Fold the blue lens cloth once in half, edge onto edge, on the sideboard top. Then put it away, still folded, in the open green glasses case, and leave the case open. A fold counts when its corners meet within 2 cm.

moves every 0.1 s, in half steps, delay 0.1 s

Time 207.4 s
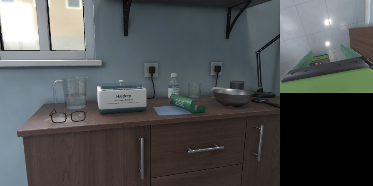C510 R429516286500600500475500597110e454449282

hold
R509500513499504501500
R523500533500510503500
R543500561500520506500
R561498588500530508500
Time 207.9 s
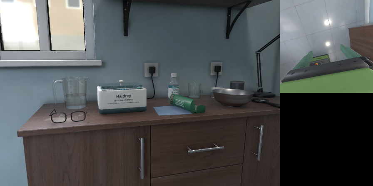C510 R431516288499600500478500598110e456449283

R575498607500536511500
R581498616498538513500
R584498619500540511500
R582498620501540513500
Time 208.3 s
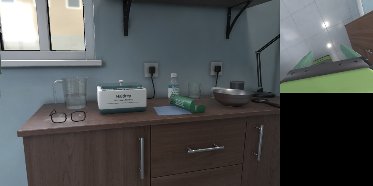C510 R443516305493600500498500600110e469449297

R582498620502540511500
R582498620502540511500
R585496620502540511500
R585496620505540512500
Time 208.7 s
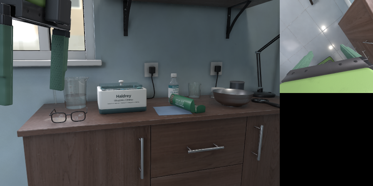C510 R456515325486599502520501598110e486449312

R585496620505540512500
R582494620507540510500
R582494620507540510500
R582494620507540510500
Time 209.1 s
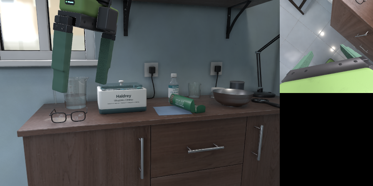C510 R469515345481598508542500591110e502449325

R585494620507540510500
R585492620508540509500
R585492620508540509500
R582490620510540507500
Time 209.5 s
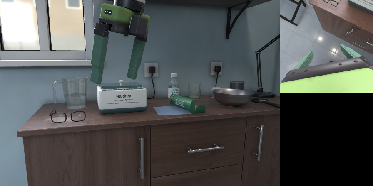C510 R483514364478596516561501579110e515449337

R582490620510540507500
R582490620510540507500
R585490620512540508500
R585490620511540506500
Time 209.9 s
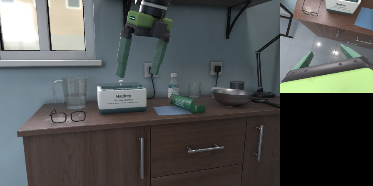C510 R496512384478594525577501564110e527449348

R584490619513540505500
R582488620513540505500
R582486620513540505500
R582486620513540505500
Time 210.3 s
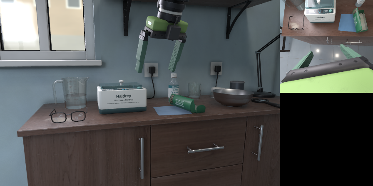C510 R509511404482592536589500545110e536449359

R582486620513540505500
R584486619513540502500
R575486607513536502500
R562488590511530500500
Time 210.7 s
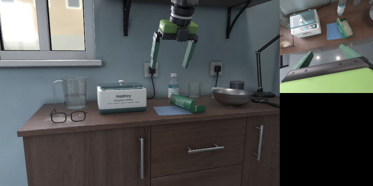C510 R522509423488589545597500524110e543449371

R543490561508520500500
R524494535
hold
hold
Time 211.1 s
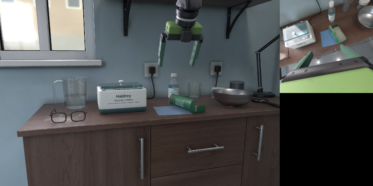C510 R529507433493587549599500514110e546449379

hold
R500500503500500500492
R512500516500498500500
R529500534499494499476
R550502560497488500500
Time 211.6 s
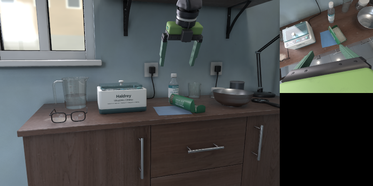C510 R530507434493587550599500513102e547449380

R566502580497484500482
R577502592497480500500
R581502596497480500483
R581502596499480499500
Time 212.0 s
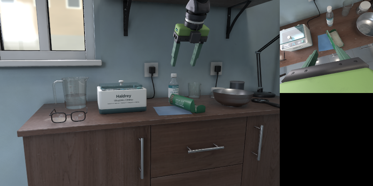C510 R539508445490587548598500521070e556449391

R583500598499480499483
R583500598499480499500
R580500595499480499491
R569500583499484499500
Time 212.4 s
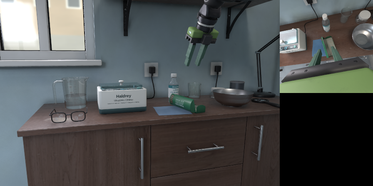C510 R552508461485588545595500532039e570449408

R556500566499488499500
R535500541500492500500
hold
hold
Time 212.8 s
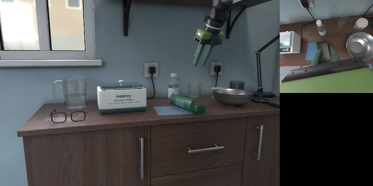C510 R562508473481588543592500540032e580449420

R501500501500500500500
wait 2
R500502500
R499510499e500510500
R499524499e500524500
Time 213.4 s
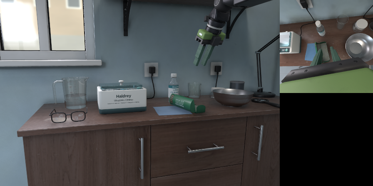C510 R563509474481588543591500541032e581449421

R500540500e500540500
R499554501e498550504
R499568501e497558508
R500572500e495560510
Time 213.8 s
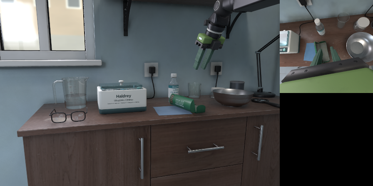C510 R563514474481588543591500541032e581454421

R500574500e497560508
R500570500e498560504
R500568500e499560501
R499568499e499560501
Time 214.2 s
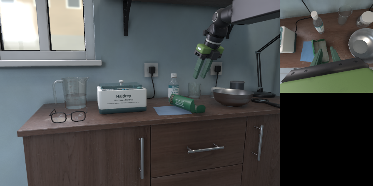C510 R563524474482589541591500541032e581464422

R499566499e500560500
R500568500e499560501
R500568500e500560503
R500568500e500560503
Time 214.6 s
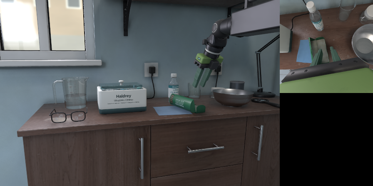C510 R562534474482589542591500541032e581474422

R500568500e500560503
R500568500e499560501
R500562500e500560497
R500550500e502554493
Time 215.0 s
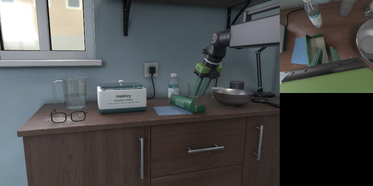C510 R563544474482589542591500541032e581484422

R500532500e503536494
hold
hold
hold
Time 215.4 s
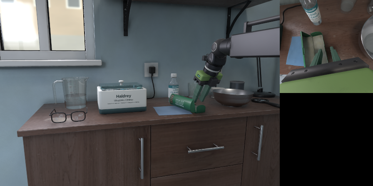C510 R563551474481588543591500541032e581491421

hold
R493510504490500495497
R487520509482500492496
R484530512471500486500
R488534511464500485500
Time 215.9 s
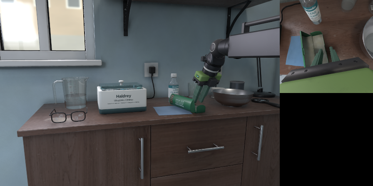C510 R562552475482590539591500541028e579491424

R493532507460500483500
R497526503460500483500
R497516500471500486500
R499506499482500492497
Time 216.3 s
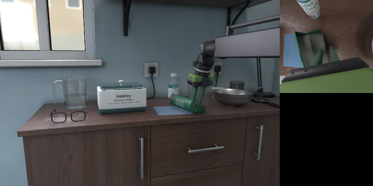C510 R560557476491598520591500541028e573492439

hold
R500500500499500499475
hold
R500500500
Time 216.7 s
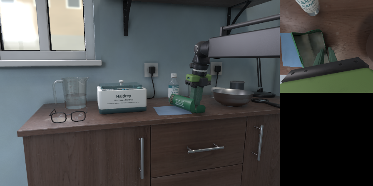C510 R560558476494599512591500541011e570491443

hold
R500500500500500503500
R500498500495500513500
R500496500491500522500
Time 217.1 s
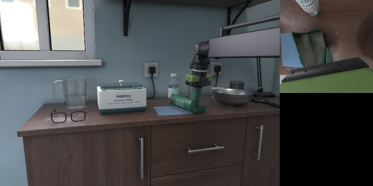C510 R560558476494599512591500541001e570492443

R503492500488500531500
R506486500485498536500
R514482501486498535500
R517482501486498532500
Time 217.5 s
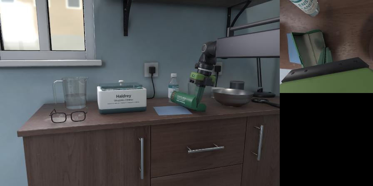C510 R561557476478597505590518540001e579492447

R515486502
R508490500494500511500
hold
hold
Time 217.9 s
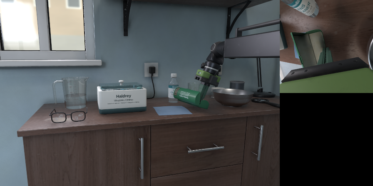C510 R563555476467594500587530539001e589492451

hold
R500500500
R511500500
R531500501
R557502502501498499500
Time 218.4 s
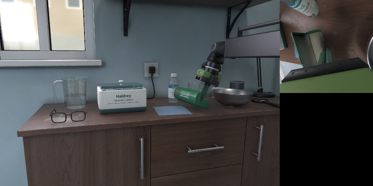C510 R564555476467594500587531539001e590491451

R576504503502498496500
R586508502505498490500
R582512500508498482500
R568514500512498475500
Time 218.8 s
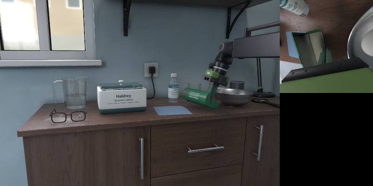C510 R576555477469595501587527541001e598492451

R551514502514498468500
R531510501514498468500
R515506502512500472500
R506504500511500479500
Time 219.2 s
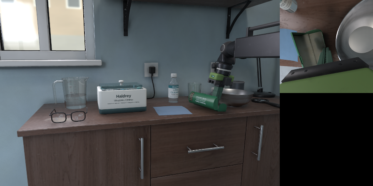C510 R584558477485599508590510543001e598492447

R500502500508500485500
R500502500505500490517
hold
hold
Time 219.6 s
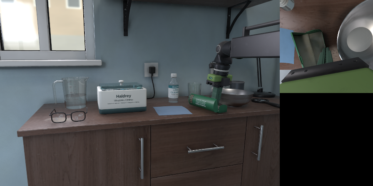C510 R584558477493599512590501543008e592492444

hold
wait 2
R500494500
R500482500e499482499
R500464500e499466499
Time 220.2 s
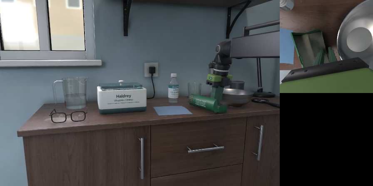C510 R584558477494599512590500543018e592492444

R499446499e499452496
R499432499e500444494
R499428499e500440494
R500428500e500440497
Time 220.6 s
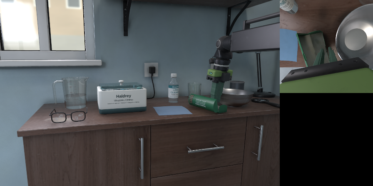C510 R584551477494599513590500543018e592485444

R500436500e499440501
R500450500e497450503
hold
hold
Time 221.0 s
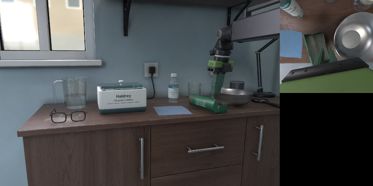C510 R584541477494599513590500543018e592475444

hold
hold
R476498492504504502500
R450496484508506503500
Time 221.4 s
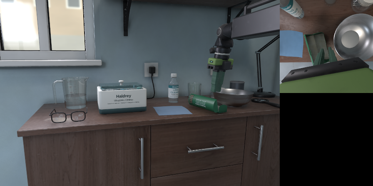C510 R584540477494599512590500543018e592474444

R415494473513512505500
R389492466517514506500
R375490460520518506500
R368486459521518508500
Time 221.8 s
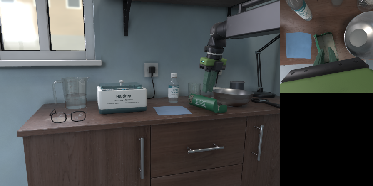C510 R571539472492598520593500537018e583474436

R366484458521518508500
R366484458521518508500
R364482457522518506500
R364480457522520506500
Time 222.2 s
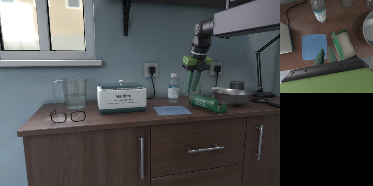C510 R549537466491594532596499527018e565474422

R364478457522520506500
R368478459522518506500
R387480463520514504500
R409482470515512502500
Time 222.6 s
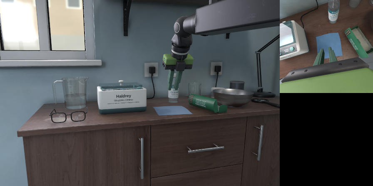C510 R528533459493589544599500516018e546474408

R444488481
R469494490
hold
R497498500501500501500
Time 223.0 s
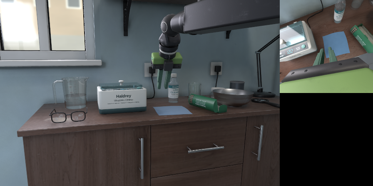C510 R519532455495587549599499512018e535474401

hold
hold
R500500500
R500504500
R499516499e500516500
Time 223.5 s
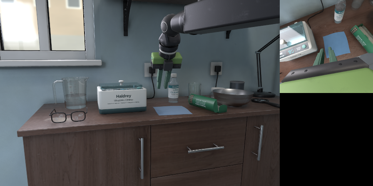C510 R518532455494586550599500512018e535474401

R500534500e500534500
R500552500e500548503
R500568500e500556508
R500572500e500560508
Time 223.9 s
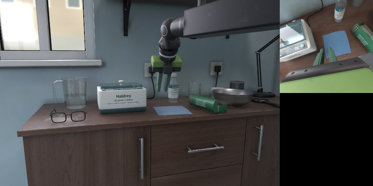C510 R518536455494587550599500512018e535478401

R500572500e500560508
R499568499e500560503
R499568499e500560503
R500560500e502560496
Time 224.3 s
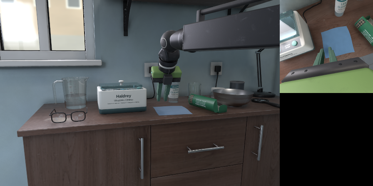C510 R519546455494587548599500512018e535488402

R500546500e502550493
hold
hold
hold
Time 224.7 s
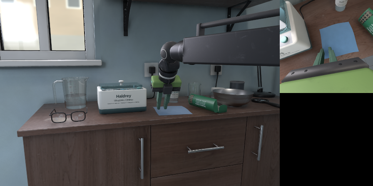C510 R519554455494587550599500512018e535496401

hold
R491500522
R481502545497500500500
R477510557492500500500
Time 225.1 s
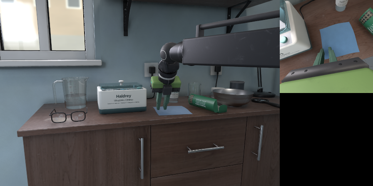C510 R518554457494587550599500512018e535497401

R478516556485498498500
R484520542479498498500
R492520527479500498500
R495518513482500498500
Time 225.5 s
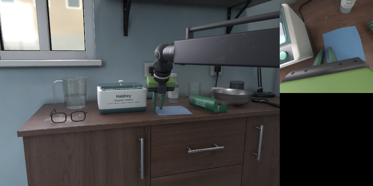C510 R515557465495591542599500513018e531497414

R498514504485500498500
hold
hold
hold
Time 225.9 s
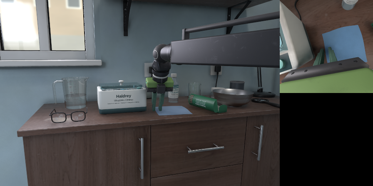C510 R514559466496594535599500513018e529497421

hold
R500502500500500500495
R501502501500500500490
hold
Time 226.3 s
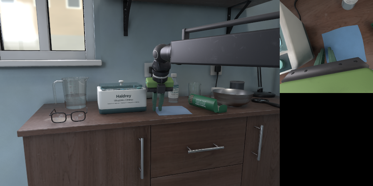C510 R515559466496594535599500513009e529497421

R499502501499500501495
R501502501
hold
R501502501
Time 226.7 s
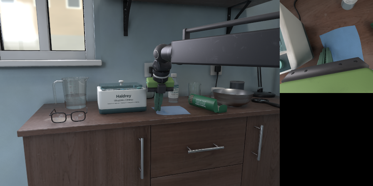C510 R515559466496594535599500513002e530497421

R503502503500500503500
R504500502498500515500
R504496502496500528500
R504490502494500541500
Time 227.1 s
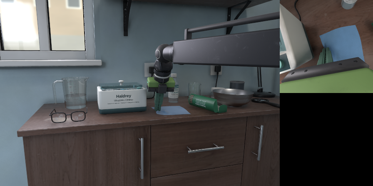C510 R515559466491593534599505513002e531497421

R506484503494500546500
R508476503495500548500
R515470502496500545500
R535472503496500537500
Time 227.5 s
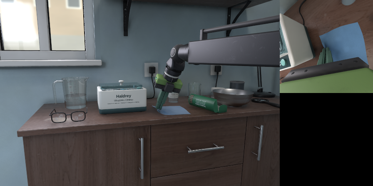C510 R516557466469590531595529512002e545497423

R556478505498500527500
R582484506498500515500
R596492506
R597498505
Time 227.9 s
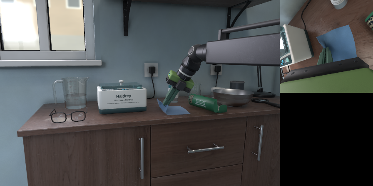C510 R526553467456585530590543511002e561497424

R590500506499500499500
R562502505
hold
hold
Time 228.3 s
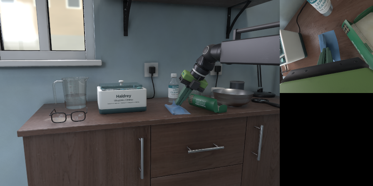C510 R539553468456585529590543511002e574496425

hold
hold
hold
R513502502503500497500
R525506504502498493500
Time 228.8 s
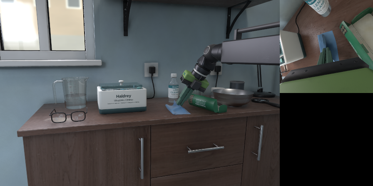C510 R540553468456585529590542511002e575496425

R535512505502498487500
R535516505503498483500
R527514505503498483500
R515510502502500485512
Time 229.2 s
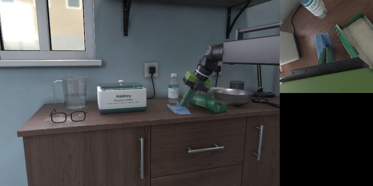C510 R545555469462587530592536513002e577496425

R508506500500500489500
R506504500500500492526
R506502500500500497500
R504500502501500501509
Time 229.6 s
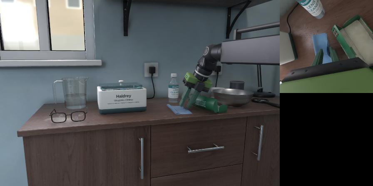C510 R546556470467589531594530513028e575496425

R503492500510504502500
R499484499521506499512
R493480490529508490500
R488480481533508480512
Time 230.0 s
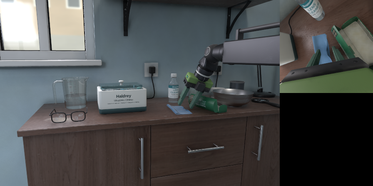C510 R547555470468587537595529513048e575497422

R481484465531506471500
R475486452527504467506
R472488447518502467500
R475490450515500469500
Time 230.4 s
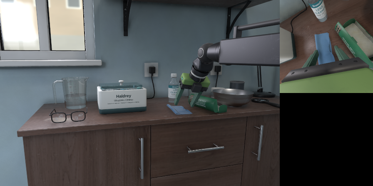C510 R544553464482584552598512514066e566497408

R481494465509500478500
hold
hold
hold
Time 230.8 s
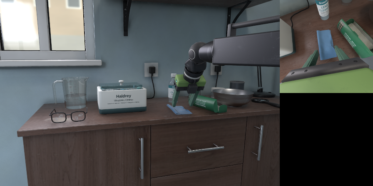C510 R541552458492582556599500514066e557496398

R499500499
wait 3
R500492500e501492501
R500484500e501484501
R500480500e501480501
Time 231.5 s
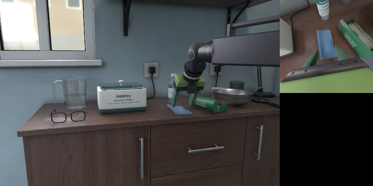C510 R541551458492582556599500514066e556496398

R500484500e500484500
R500492500
hold
hold
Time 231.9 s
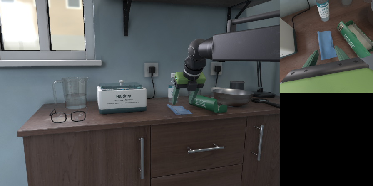C510 R541549458492582556599500514066e556494398

R498504504497500500490
R494520522485500498500
R487538542469500496485
R482548555458500496500
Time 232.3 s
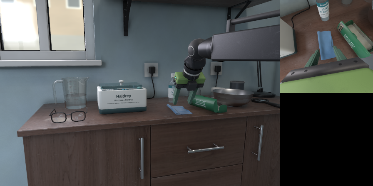C510 R541550459492584554599500514056e556494400

R483546552454498494500
R486538538454498494500
R492530524459500494500
R497522511462500494500
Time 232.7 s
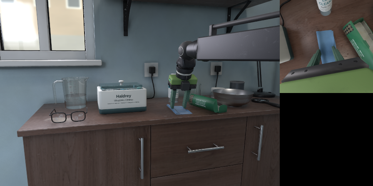C510 R538557467495594533599500514046e551494422

R498516504468500495500
R499510501477500496500
hold
R499504501494500500500
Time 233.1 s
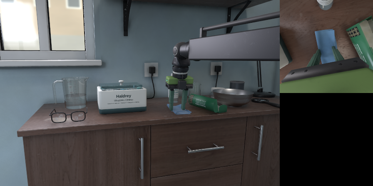C510 R538560469498599515599500514046e548494436

hold
hold
hold
R499504501500500500490
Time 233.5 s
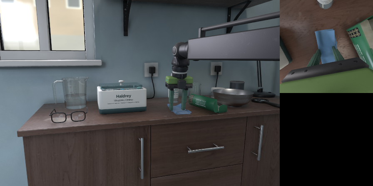C510 R538560469498599512599500514046e548494438

R500504503500500500490
R500504503500500500490
R499504501501500501490
R497504503503500500490
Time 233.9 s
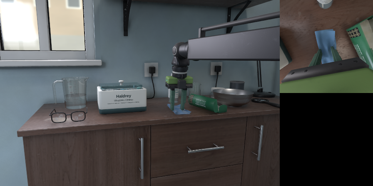C510 R538560468498599512599500514037e548494438

R496504504503500500490
R497504503501500501490
R497504503501500501490
R497504503501500501490
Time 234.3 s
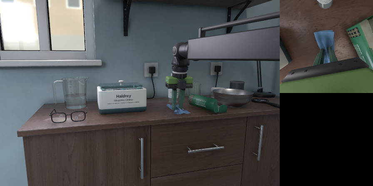C510 R538560468499599512599500514019e548494438

R496504504501500501494
R496504504501500501495
hold
hold
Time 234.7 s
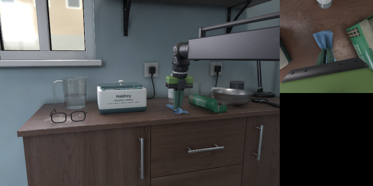C510 R538560468498599512599500514007e548494438

R496500504
R496488504e499484496
R496470504e499468496
R497448503e499452496
R500430500e499442493
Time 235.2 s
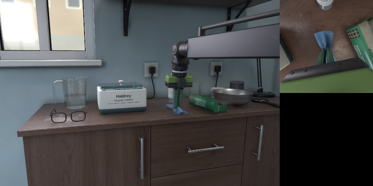C510 R538558469498599512599500514007e548492438

R500426500e499440493
R500428500e499440496
R499426499e499440496
R500426500499500499500e499440499
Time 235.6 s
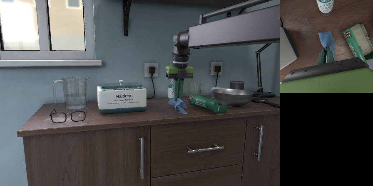C510 R538547469498599513599500514007e549482437

R500428500e497440500
R500436500e497440503
R500452500e498452504
hold
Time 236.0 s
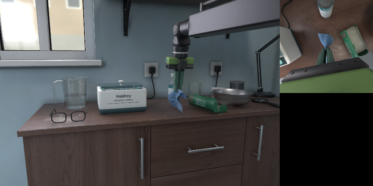C510 R538537469498599513599500514007e548472437

hold
hold
hold
hold
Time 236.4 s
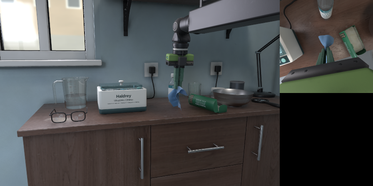C510 R538535469498599512599500514007e548469437

hold
hold
hold
hold
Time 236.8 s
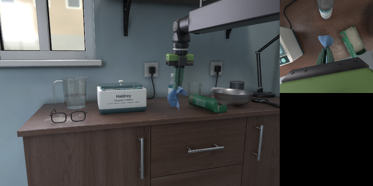C510 R538535469498599512599500514007e548469437

hold
hold
hold
hold
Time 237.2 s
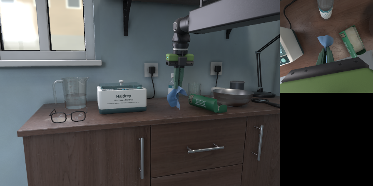C510 R538535469498599512599500514007e548469437

hold
hold
hold
hold
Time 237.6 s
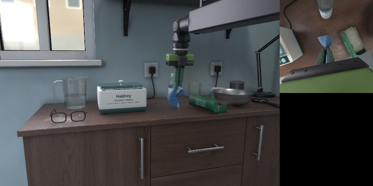C510 R538535469498599512599500514007e548469437

hold
hold
hold
hold
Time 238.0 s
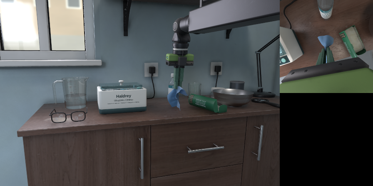C510 R538535469498599512599500514007e548469437

hold
hold
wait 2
R499510499e500512500
R499526499e500526500
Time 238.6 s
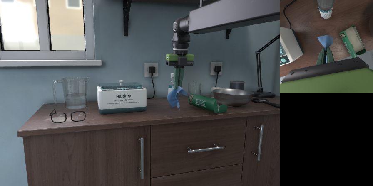C510 R538535469498599512599500514007e548469437

R499540499e500540500
R500542500e500542500
R500530500e500530500
hold
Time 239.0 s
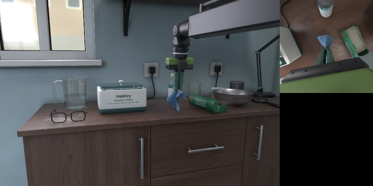C510 R538540469498599512599500514007e548474437

hold
hold
hold
hold
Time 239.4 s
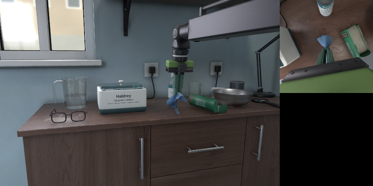C510 R538542469498599512599500514007e548476437

hold
hold
hold
hold
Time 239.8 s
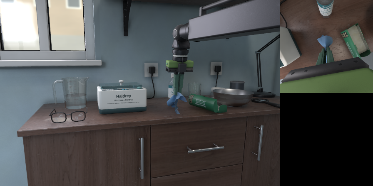C510 R538542469498599512599500514007e548476437

R483500499
R466500496
R454500494
R452500493
R465500495
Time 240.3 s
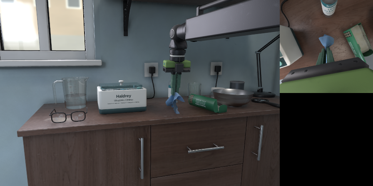C510 R534542468498599512599500514007e544476437

hold
hold
hold
hold
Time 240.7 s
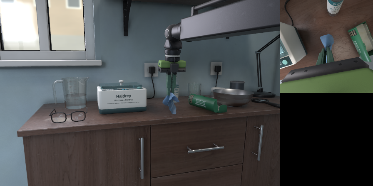C510 R529542468498599512599500514007e541476437

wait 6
R497500491
R495500480
R495500472
R495500469
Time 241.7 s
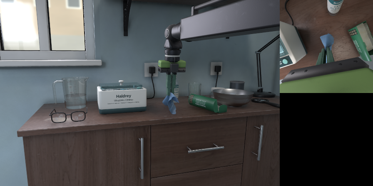C510 R529542467498599512599500514007e540476435

R495500469
R494500470
R495500477
hold
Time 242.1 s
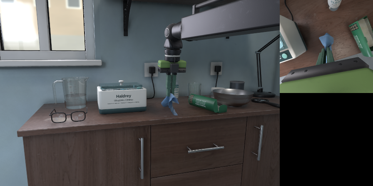C510 R528542461498599513599500514007e540476430

hold
hold
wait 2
R500506500
R500518500e500518500
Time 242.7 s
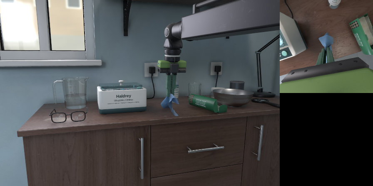C510 R528542460498599512599500514007e540476429

R500536500e500536500
R500552500e500548503
R500558500e499556501
R500554500e500554500
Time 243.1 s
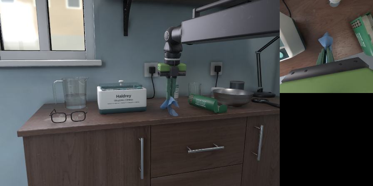C510 R528547460498599512599500514007e540480429

R500536500e500536500
hold
hold
hold
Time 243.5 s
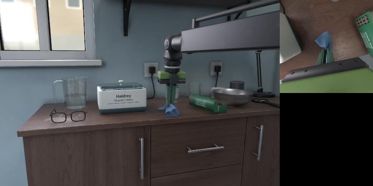C510 R528554460498599512599500514007e540487429

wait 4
R499506501e500506500
R499516501e500516500
R499522499e500524500
R499520499e500520500
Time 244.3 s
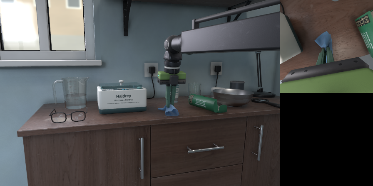C510 R528554460498599512599500514007e540488429

hold
hold
hold
hold
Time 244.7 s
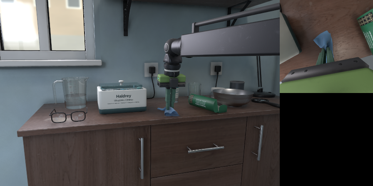C510 R528557460498599512599500514007e540490429

R497500500500500500513
R494500500500500500529
R490500498
R490500498500500500529
R490500498
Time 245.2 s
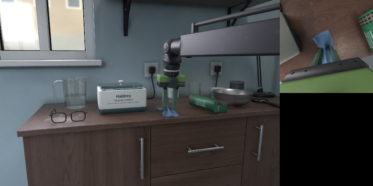C510 R527557460498599512599500514035e539490429

R490500498503500500513
R492494497513500502500
R493488496525500504504
R499478490538500506500
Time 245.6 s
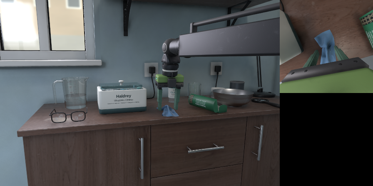C510 R526557460498599514599500514062e538490428

R502472482544500506500
R504466469544500506500
R504464461541500506500
R504466455534500504500
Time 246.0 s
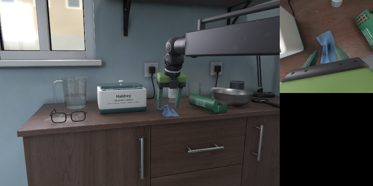C510 R526553457495594535599500514066e541490411

R506472456527500502500
R504482469
R502490485510500502500
hold
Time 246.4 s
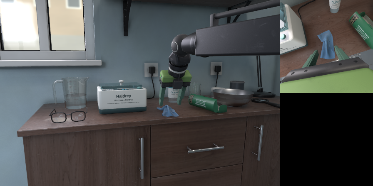C510 R527548450493586550599500514066e543490395

hold
R499500499500500500500
hold
hold
R500502500
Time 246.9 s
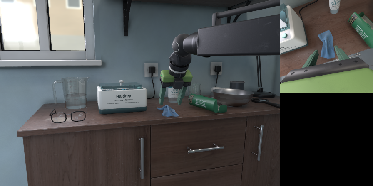C510 R527548450493586551599500514066e544490394

R500510500e501510501
R500520500e501520501
R500524500e500526500
R500520500e500520500
hold
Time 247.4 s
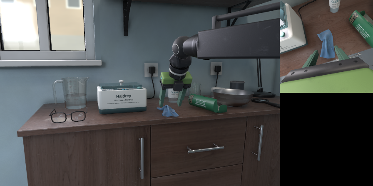C510 R527550450493586551599500514066e544493394

hold
hold
hold
R499498523501502501482
R497496544503506500464
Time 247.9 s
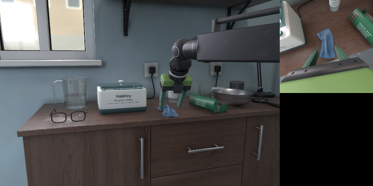C510 R527551450493586551599500514066e544494394

R496494564506508500500
R496494566506508500500
R498494548
hold
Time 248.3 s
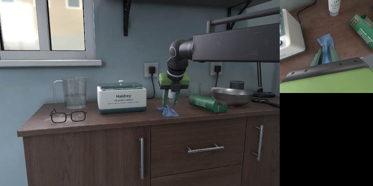C510 R526551458494585553599500511030e542494400

hold
R500498503
hold
hold
R500510506492500500492
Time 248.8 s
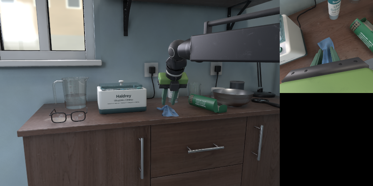C510 R526550461495584554600500510030e541494403

R498520510482500498485
R498534513469500496500
R500540511461500496500
R500538508459500497500
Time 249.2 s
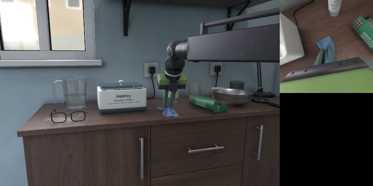C510 R526554463496589545600500510015e540494409

R498530504462500497500
R499522501469500499500
R500514500476500498500
R500508500485500498500
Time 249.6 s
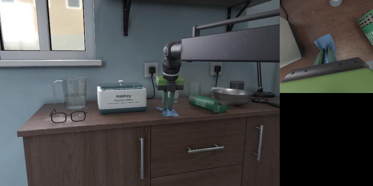C510 R526559463497597526600500510015e539494422

R500504500
hold
hold
hold
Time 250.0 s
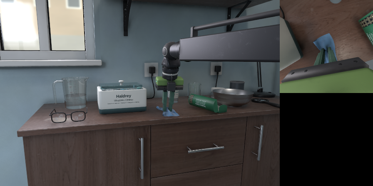C510 R526559463498598521600500510015e538494427

R500502500499500501508
R500502503497500500516
R499502501
R499502501499500499508
hold
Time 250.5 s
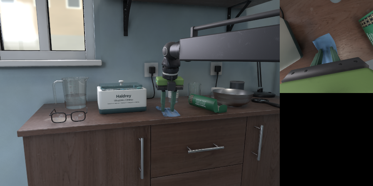C510 R526559463498598520600500510031e538494428

R500502503500500500509
hold
R499502501501500501510
hold
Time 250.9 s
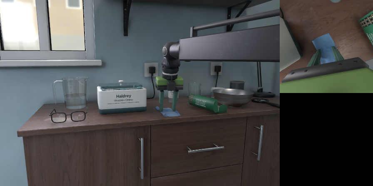C510 R526559463498598519600500510045e538494428

R497502503
hold
R497502503
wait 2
R497494503513500502500
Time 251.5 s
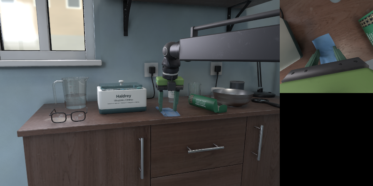C510 R526559463498598520600500509054e538494428

R497486503527500502508
R497476506538500503500
R498466507541500503510
R498466513538500503500
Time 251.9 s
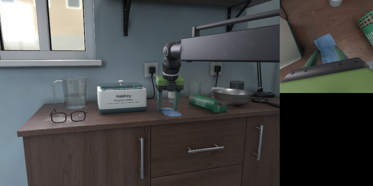C510 R526558464497595530600500509062e539494421

R497470517531500504500
R497478514521500502500
hold
R498494504
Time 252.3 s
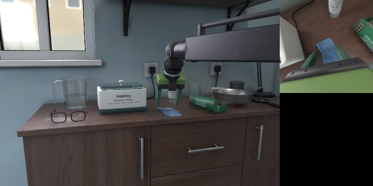C510 R526553466496588547600500509072e540494413

hold
hold
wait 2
R500496500
R500494500
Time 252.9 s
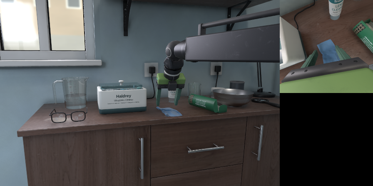C510 R525553467496587549600500509072e540494412

hold
hold
hold
R501508486494494500486
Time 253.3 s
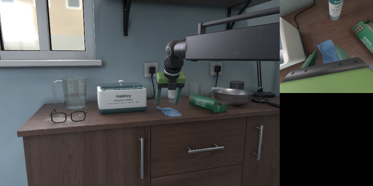C510 R525552467496587548600500509072e540493412

R502516473486488499471
R505528468473484498500
R504534469462486494500
R502534479458490493500
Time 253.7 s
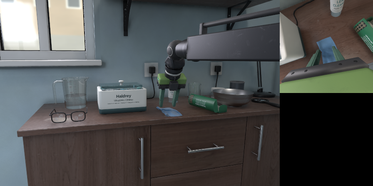C510 R526554463494590543599500514043e541494413

R501528486455494493500
R500522492455496493500
R502516496458498493500
R500510497470498495500
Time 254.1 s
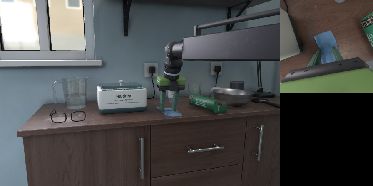C510 R526559461496598520598500519043e540493425

hold
hold
hold
hold
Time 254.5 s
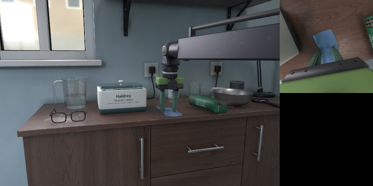C510 R526560460499600507598500520042e538493433

hold
hold
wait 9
R499502501500500500490
R499502501500502500490
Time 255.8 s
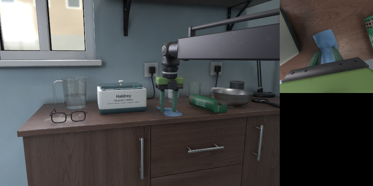C510 R526560460499600507598500520042e538493433

R499502501500502500490
R499502501501500501490
R497502503501500501490
R497502503501500501490
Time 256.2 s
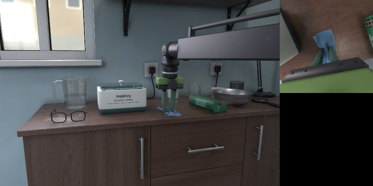C510 R527560460499600506598500519021e538493434

hold
R497502503501500501492
hold
hold
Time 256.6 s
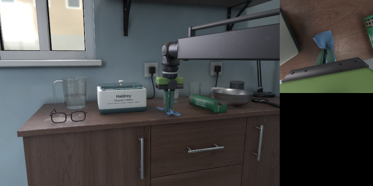C510 R527560460499600506598500519009e538493434

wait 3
R497498503
R497486503e502482496
R497468503e502466496
R499456501503500500495e500456497
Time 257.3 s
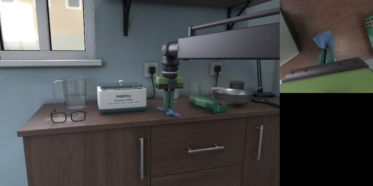C510 R526559460499600506598500519006e538493434

R501456499e500458497
R500472500e500472497
hold
hold
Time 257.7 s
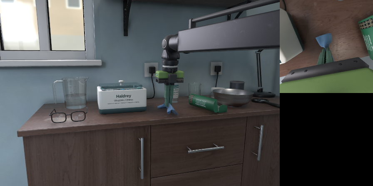C510 R526553460499600507598500520003e538486433

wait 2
R499496499
R499484499e499484501
R499466499e500466500
R500446500e501452501
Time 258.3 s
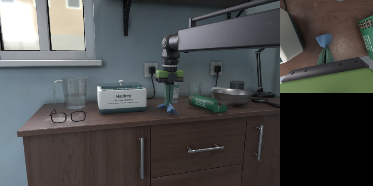C510 R526552460499600507598500520003e538485433

R500432500e500444500
R500428500e501440499
R500428500e500440500
R500426500e500440500
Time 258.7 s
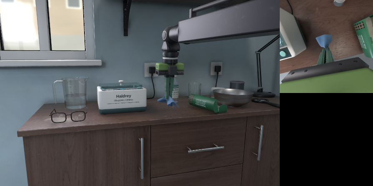C510 R526544460498600508598500520003e538477433

R500432500e500440503
R500444500e500444506
R500462500e500462506
hold
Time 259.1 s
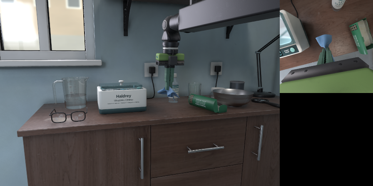C510 R526534460498600508598500520003e538467433

hold
hold
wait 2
R503500500499510499500
R506500500497520500500
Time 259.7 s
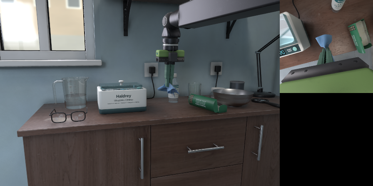C510 R526531460498600507598500520003e538465433

R510500502497532500500
R515500502499540501500
R520500504499546501500
R525500504497550500500
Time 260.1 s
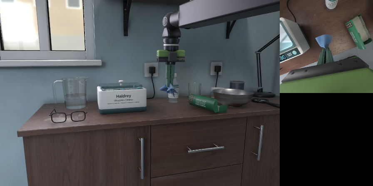C510 R528532461500600506600500505003e538465434

R527500505497552500500
R530500505497552500500
R531500504497552500500
R534500504499550501500
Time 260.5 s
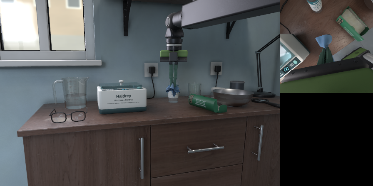C510 R532532461501600505597500477003e541465435

R535500505499550501500
R537500507499550501500
R539500507497552500500
R541500509497552500500
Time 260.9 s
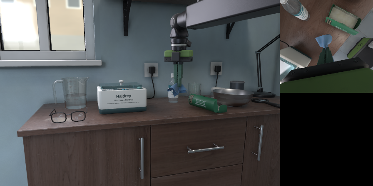C510 R538532462501600503587501450003e546465437

R541500509499550501500
R541500509499550501500
R544500509499550501500
R544500509499552501500
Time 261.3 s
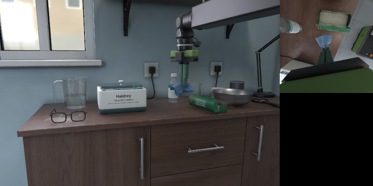C510 R544532464501600502569500428003e552465439

R545500510499552501500
R543500511499552501500
R545500513499550501500
R543500511500550503500
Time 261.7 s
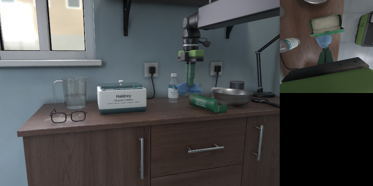C510 R551532465501600500545500411003e559465442

R542500513500550503500
R542500513501552501500
R542500513500552500500
R539500513500550500500
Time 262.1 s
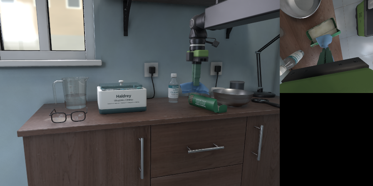C510 R558532468499600500518500402003e566465444

R539500513500550500500
R539500513500550500500
R539500513500552500500
R536500513500552500500
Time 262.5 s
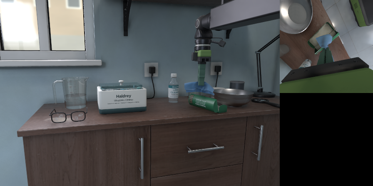C510 R565532470499600500490500401003e572465445

R534500513500550500500
R532500511500550500500
R529500511500550500500
R528500509500552500500
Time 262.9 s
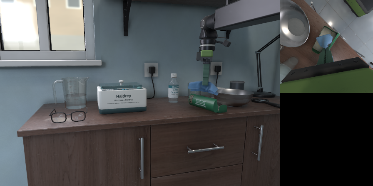C510 R571532472499600500462500408003e577465447

R525500509500552500500
R522500509501550499500
R521500508501550499500
R517500506500550500500
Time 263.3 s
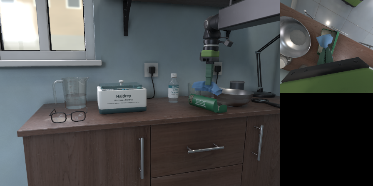C510 R575532473499600500437500422003e580465449

R511500503500552500500
R506500503500550500500
R501500501500542500500
R500500500500534500500
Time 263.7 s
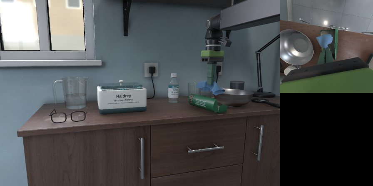C510 R577532474500600501418500443003e582465449

hold
hold
R499500499500504500500
hold
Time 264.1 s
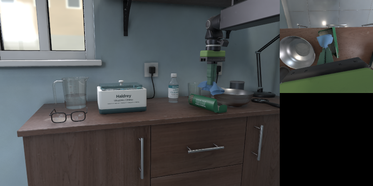C510 R577532474500600501410500456003e582465449

hold
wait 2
R500504500
R500518500e500518500
R500536500e500536500
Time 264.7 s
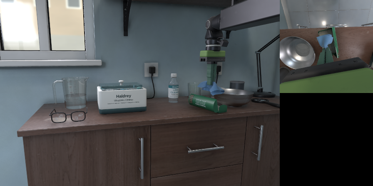C510 R577532474500600501410500457003e582465449

R500552500e500550500
R500560500e500558500
R500556500e500558500
R500544500e500544500
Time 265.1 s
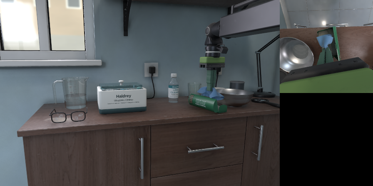C510 R577540474500600501410500457003e582472449

hold
hold
hold
hold
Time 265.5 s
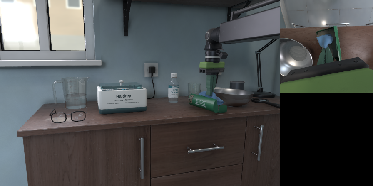C510 R577544474500600501410500457003e582477449

R499500499500496508500
R499498496499490517500
R499496493498484527500
R497492491496482534500
R497486491494480538500
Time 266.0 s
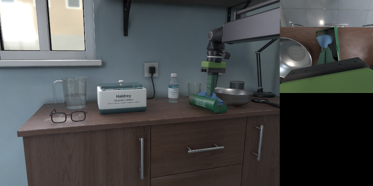C510 R577544474492600500412493453003e586477449

R499480490494480538500
R500478492493482537500
R499476493493484531500
R500482494495490521500
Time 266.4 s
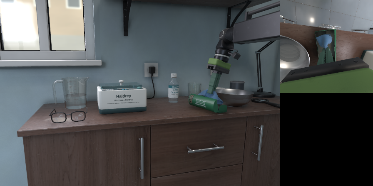C510 R577541472473596495421474444003e598477451

R500490497497494511500
R499496499
hold
hold
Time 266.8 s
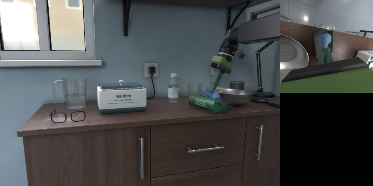C510 R577539472464593491427466441003e603477453

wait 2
R494498500503496503500
R490498501504490504500
R487496501505486506500
R489496502505486506500
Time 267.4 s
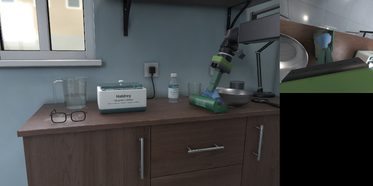C510 R576539472464593491428466439003e603477453

hold
R496498501
R497500500501498501500
hold
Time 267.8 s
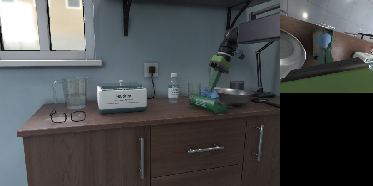C510 R575539472462592491433466434003e603477453

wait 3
R500504500
R500516500e500518500
R500536500e500534500
R500552500e499550499
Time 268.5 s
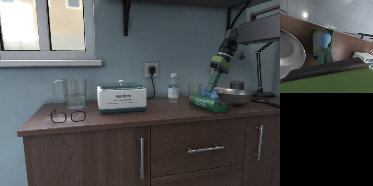C510 R575539472462592491433466434003e603478453

R500558500e500558500
R500554500e500554500
R500538500e500538500
hold
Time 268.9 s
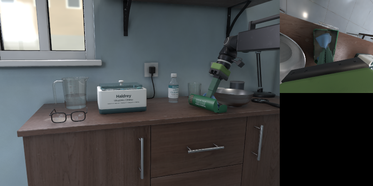C510 R575548472462592491433466434003e603486453

hold
hold
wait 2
R501502501502506496500
R504508504503512492500
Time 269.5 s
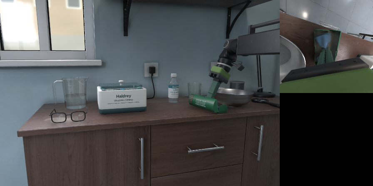C510 R575550472462592491433466434003e603489453

R505512506503520486500
R507516507504522480500
R508518509502524473500
R508518509504524469500
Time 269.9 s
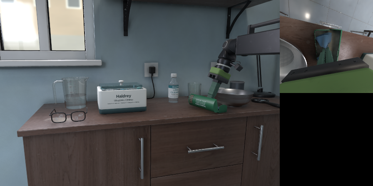C510 R576552473467594496426471440003e600489451

R508518509503522465500
R508514506501522463500
R505510506500518465500
R505506506500514467500
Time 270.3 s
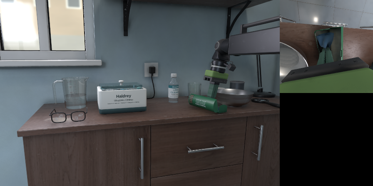C510 R577555474484599500415487449003e591489449

R503502503501508477500
hold
R500500500500502494500
R500500500
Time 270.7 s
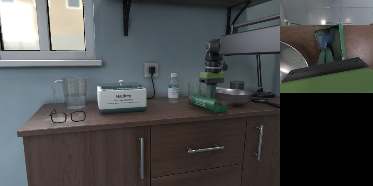C510 R578556475499600501411499455003e583489449

hold
hold
R500504500
R500514500e500514500
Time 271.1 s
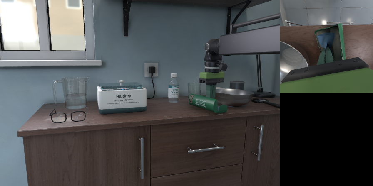C510 R578556475500600501411500455003e583489450

R500524500e500524500
R500524500e500526500
hold
hold
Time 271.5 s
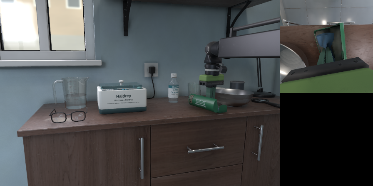C510 R578559475500600501411500455003e583492450

hold
hold
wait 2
R499504499500500500510
R500504497500500500512
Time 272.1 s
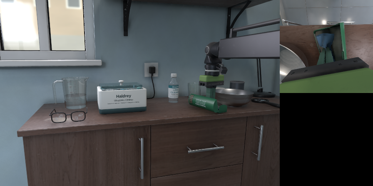C510 R578559475499600502411500455003e583492450

R500502500
R499502501499500499508
hold
R497502500
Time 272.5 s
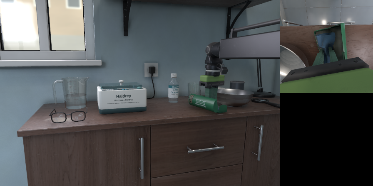C510 R578559475499600501411500455021e583493450

R497502500500500500500
hold
hold
hold
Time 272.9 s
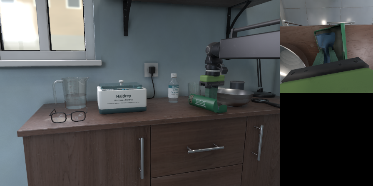C510 R578559475499600501410500455021e583493450

R497500500514500506500
R497496500529500514500
R497488500542500518500
R497480500545500521500
R497468500547500521500
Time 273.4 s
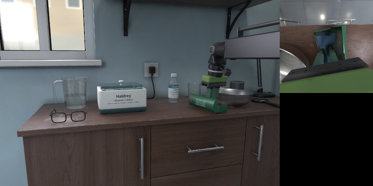C510 R578559475493599513411500455022e587493442

R501458499547500521500
R503454497545502521500
R506454497540504520485
R516462493532502511500
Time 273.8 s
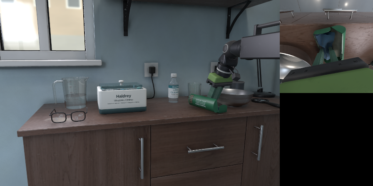C510 R578554474482591537410500455022e594493425

R529472493525502504484
R547484492516500493500
R557494491510500488500
R558504492502500485500
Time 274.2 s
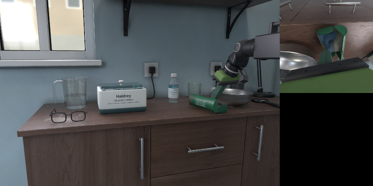C510 R582549473479584551410503457000e600493415

R551508493496502487500
R535508497
hold
hold
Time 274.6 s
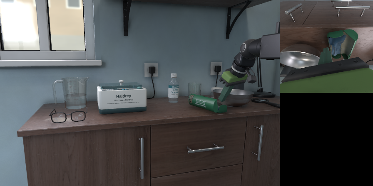C510 R590549472485585551410510457000e603492414

hold
hold
R500510506493500496500
R498520510486500491500
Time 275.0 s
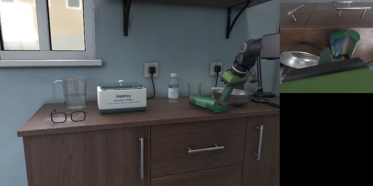C510 R591550472485585550410510457000e604492414

R497530517476502486500
R495534518469504485500
R494534517462506483500
R492530512462504483500
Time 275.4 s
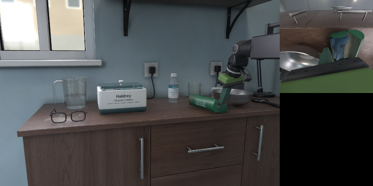C510 R591554475492592539410511457000e600493422

R491522508468504486500
R490514504478502491500
R487508501487502495500
R480504499493500501500
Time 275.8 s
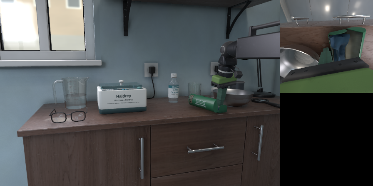C510 R590558476500597523410510457000e594492435

R470502498496500504500
R461502496495500510500
R451502494495500510500
R442500494494500511500
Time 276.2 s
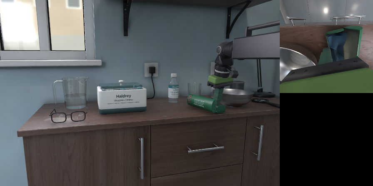C510 R585558476497598520410506457000e591493438

R437500491495500510500
R435500492497500508500
R438500492
R444500492
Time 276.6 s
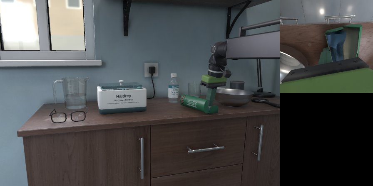C510 R575558474492598518410501457000e586492438

R454500494
R463500496
R473500498
R482500498
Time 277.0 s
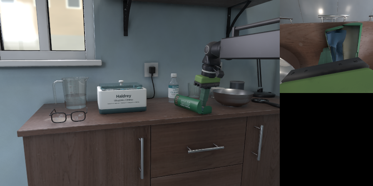C510 R567558473492598518410500457000e579493437

R490500498
hold
hold
hold
hold
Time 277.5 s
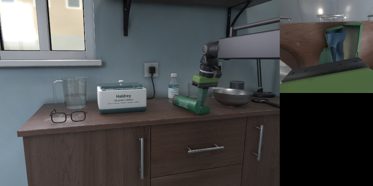C510 R566558473492598518410500457000e577493437

R506496503506500503500
R514492503511500506500
R528486504521500511500
R538478500529500514524
R544472494532500514500
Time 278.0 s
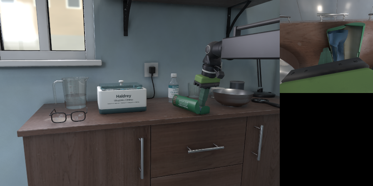C510 R568557474489597523410500457000e581493434

R547470489532500514540
R540474484525500512533
R532480484518500508500
R519488488
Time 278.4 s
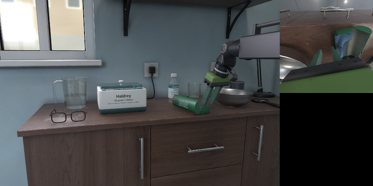C510 R575553472481590538410500457043e592493422

hold
hold
R500498500
hold
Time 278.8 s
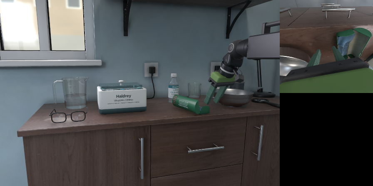C510 R577552471480588542410500457048e595493418

hold
R500494500
R500482500e501484499
R500466500e501468499
R500448500e503454494
R500432500e505444490
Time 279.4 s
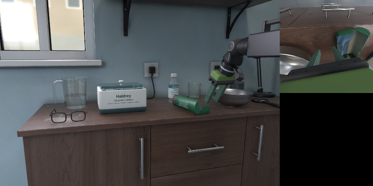C510 R577550471480588542410500457048e595490418

R500428500e505442490
R500428500e503440492
R500428500e503440494
R499432499e500440497
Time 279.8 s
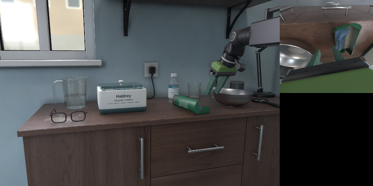C510 R577540471479588544410500457048e595481417

R499440499e498440504
R499456499e496452507
Re497472506
hold
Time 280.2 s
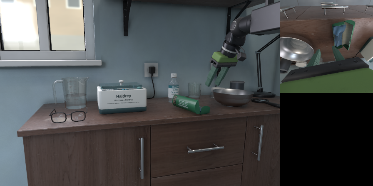C510 R577530471480588543410500457048e595471418

hold
hold
hold
hold
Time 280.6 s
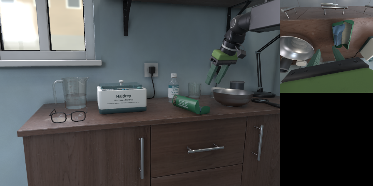C510 R577529471480588542410500457048e595470418

hold
hold
hold
hold
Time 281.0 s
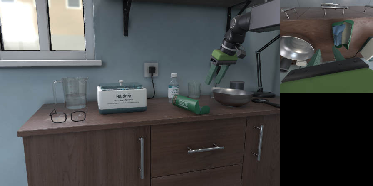C510 R577529471480588542410500457048e595470418

hold
hold
hold
hold
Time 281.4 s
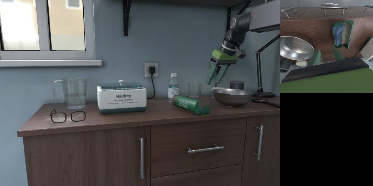C510 R577529471480588542410500457048e595470418

done
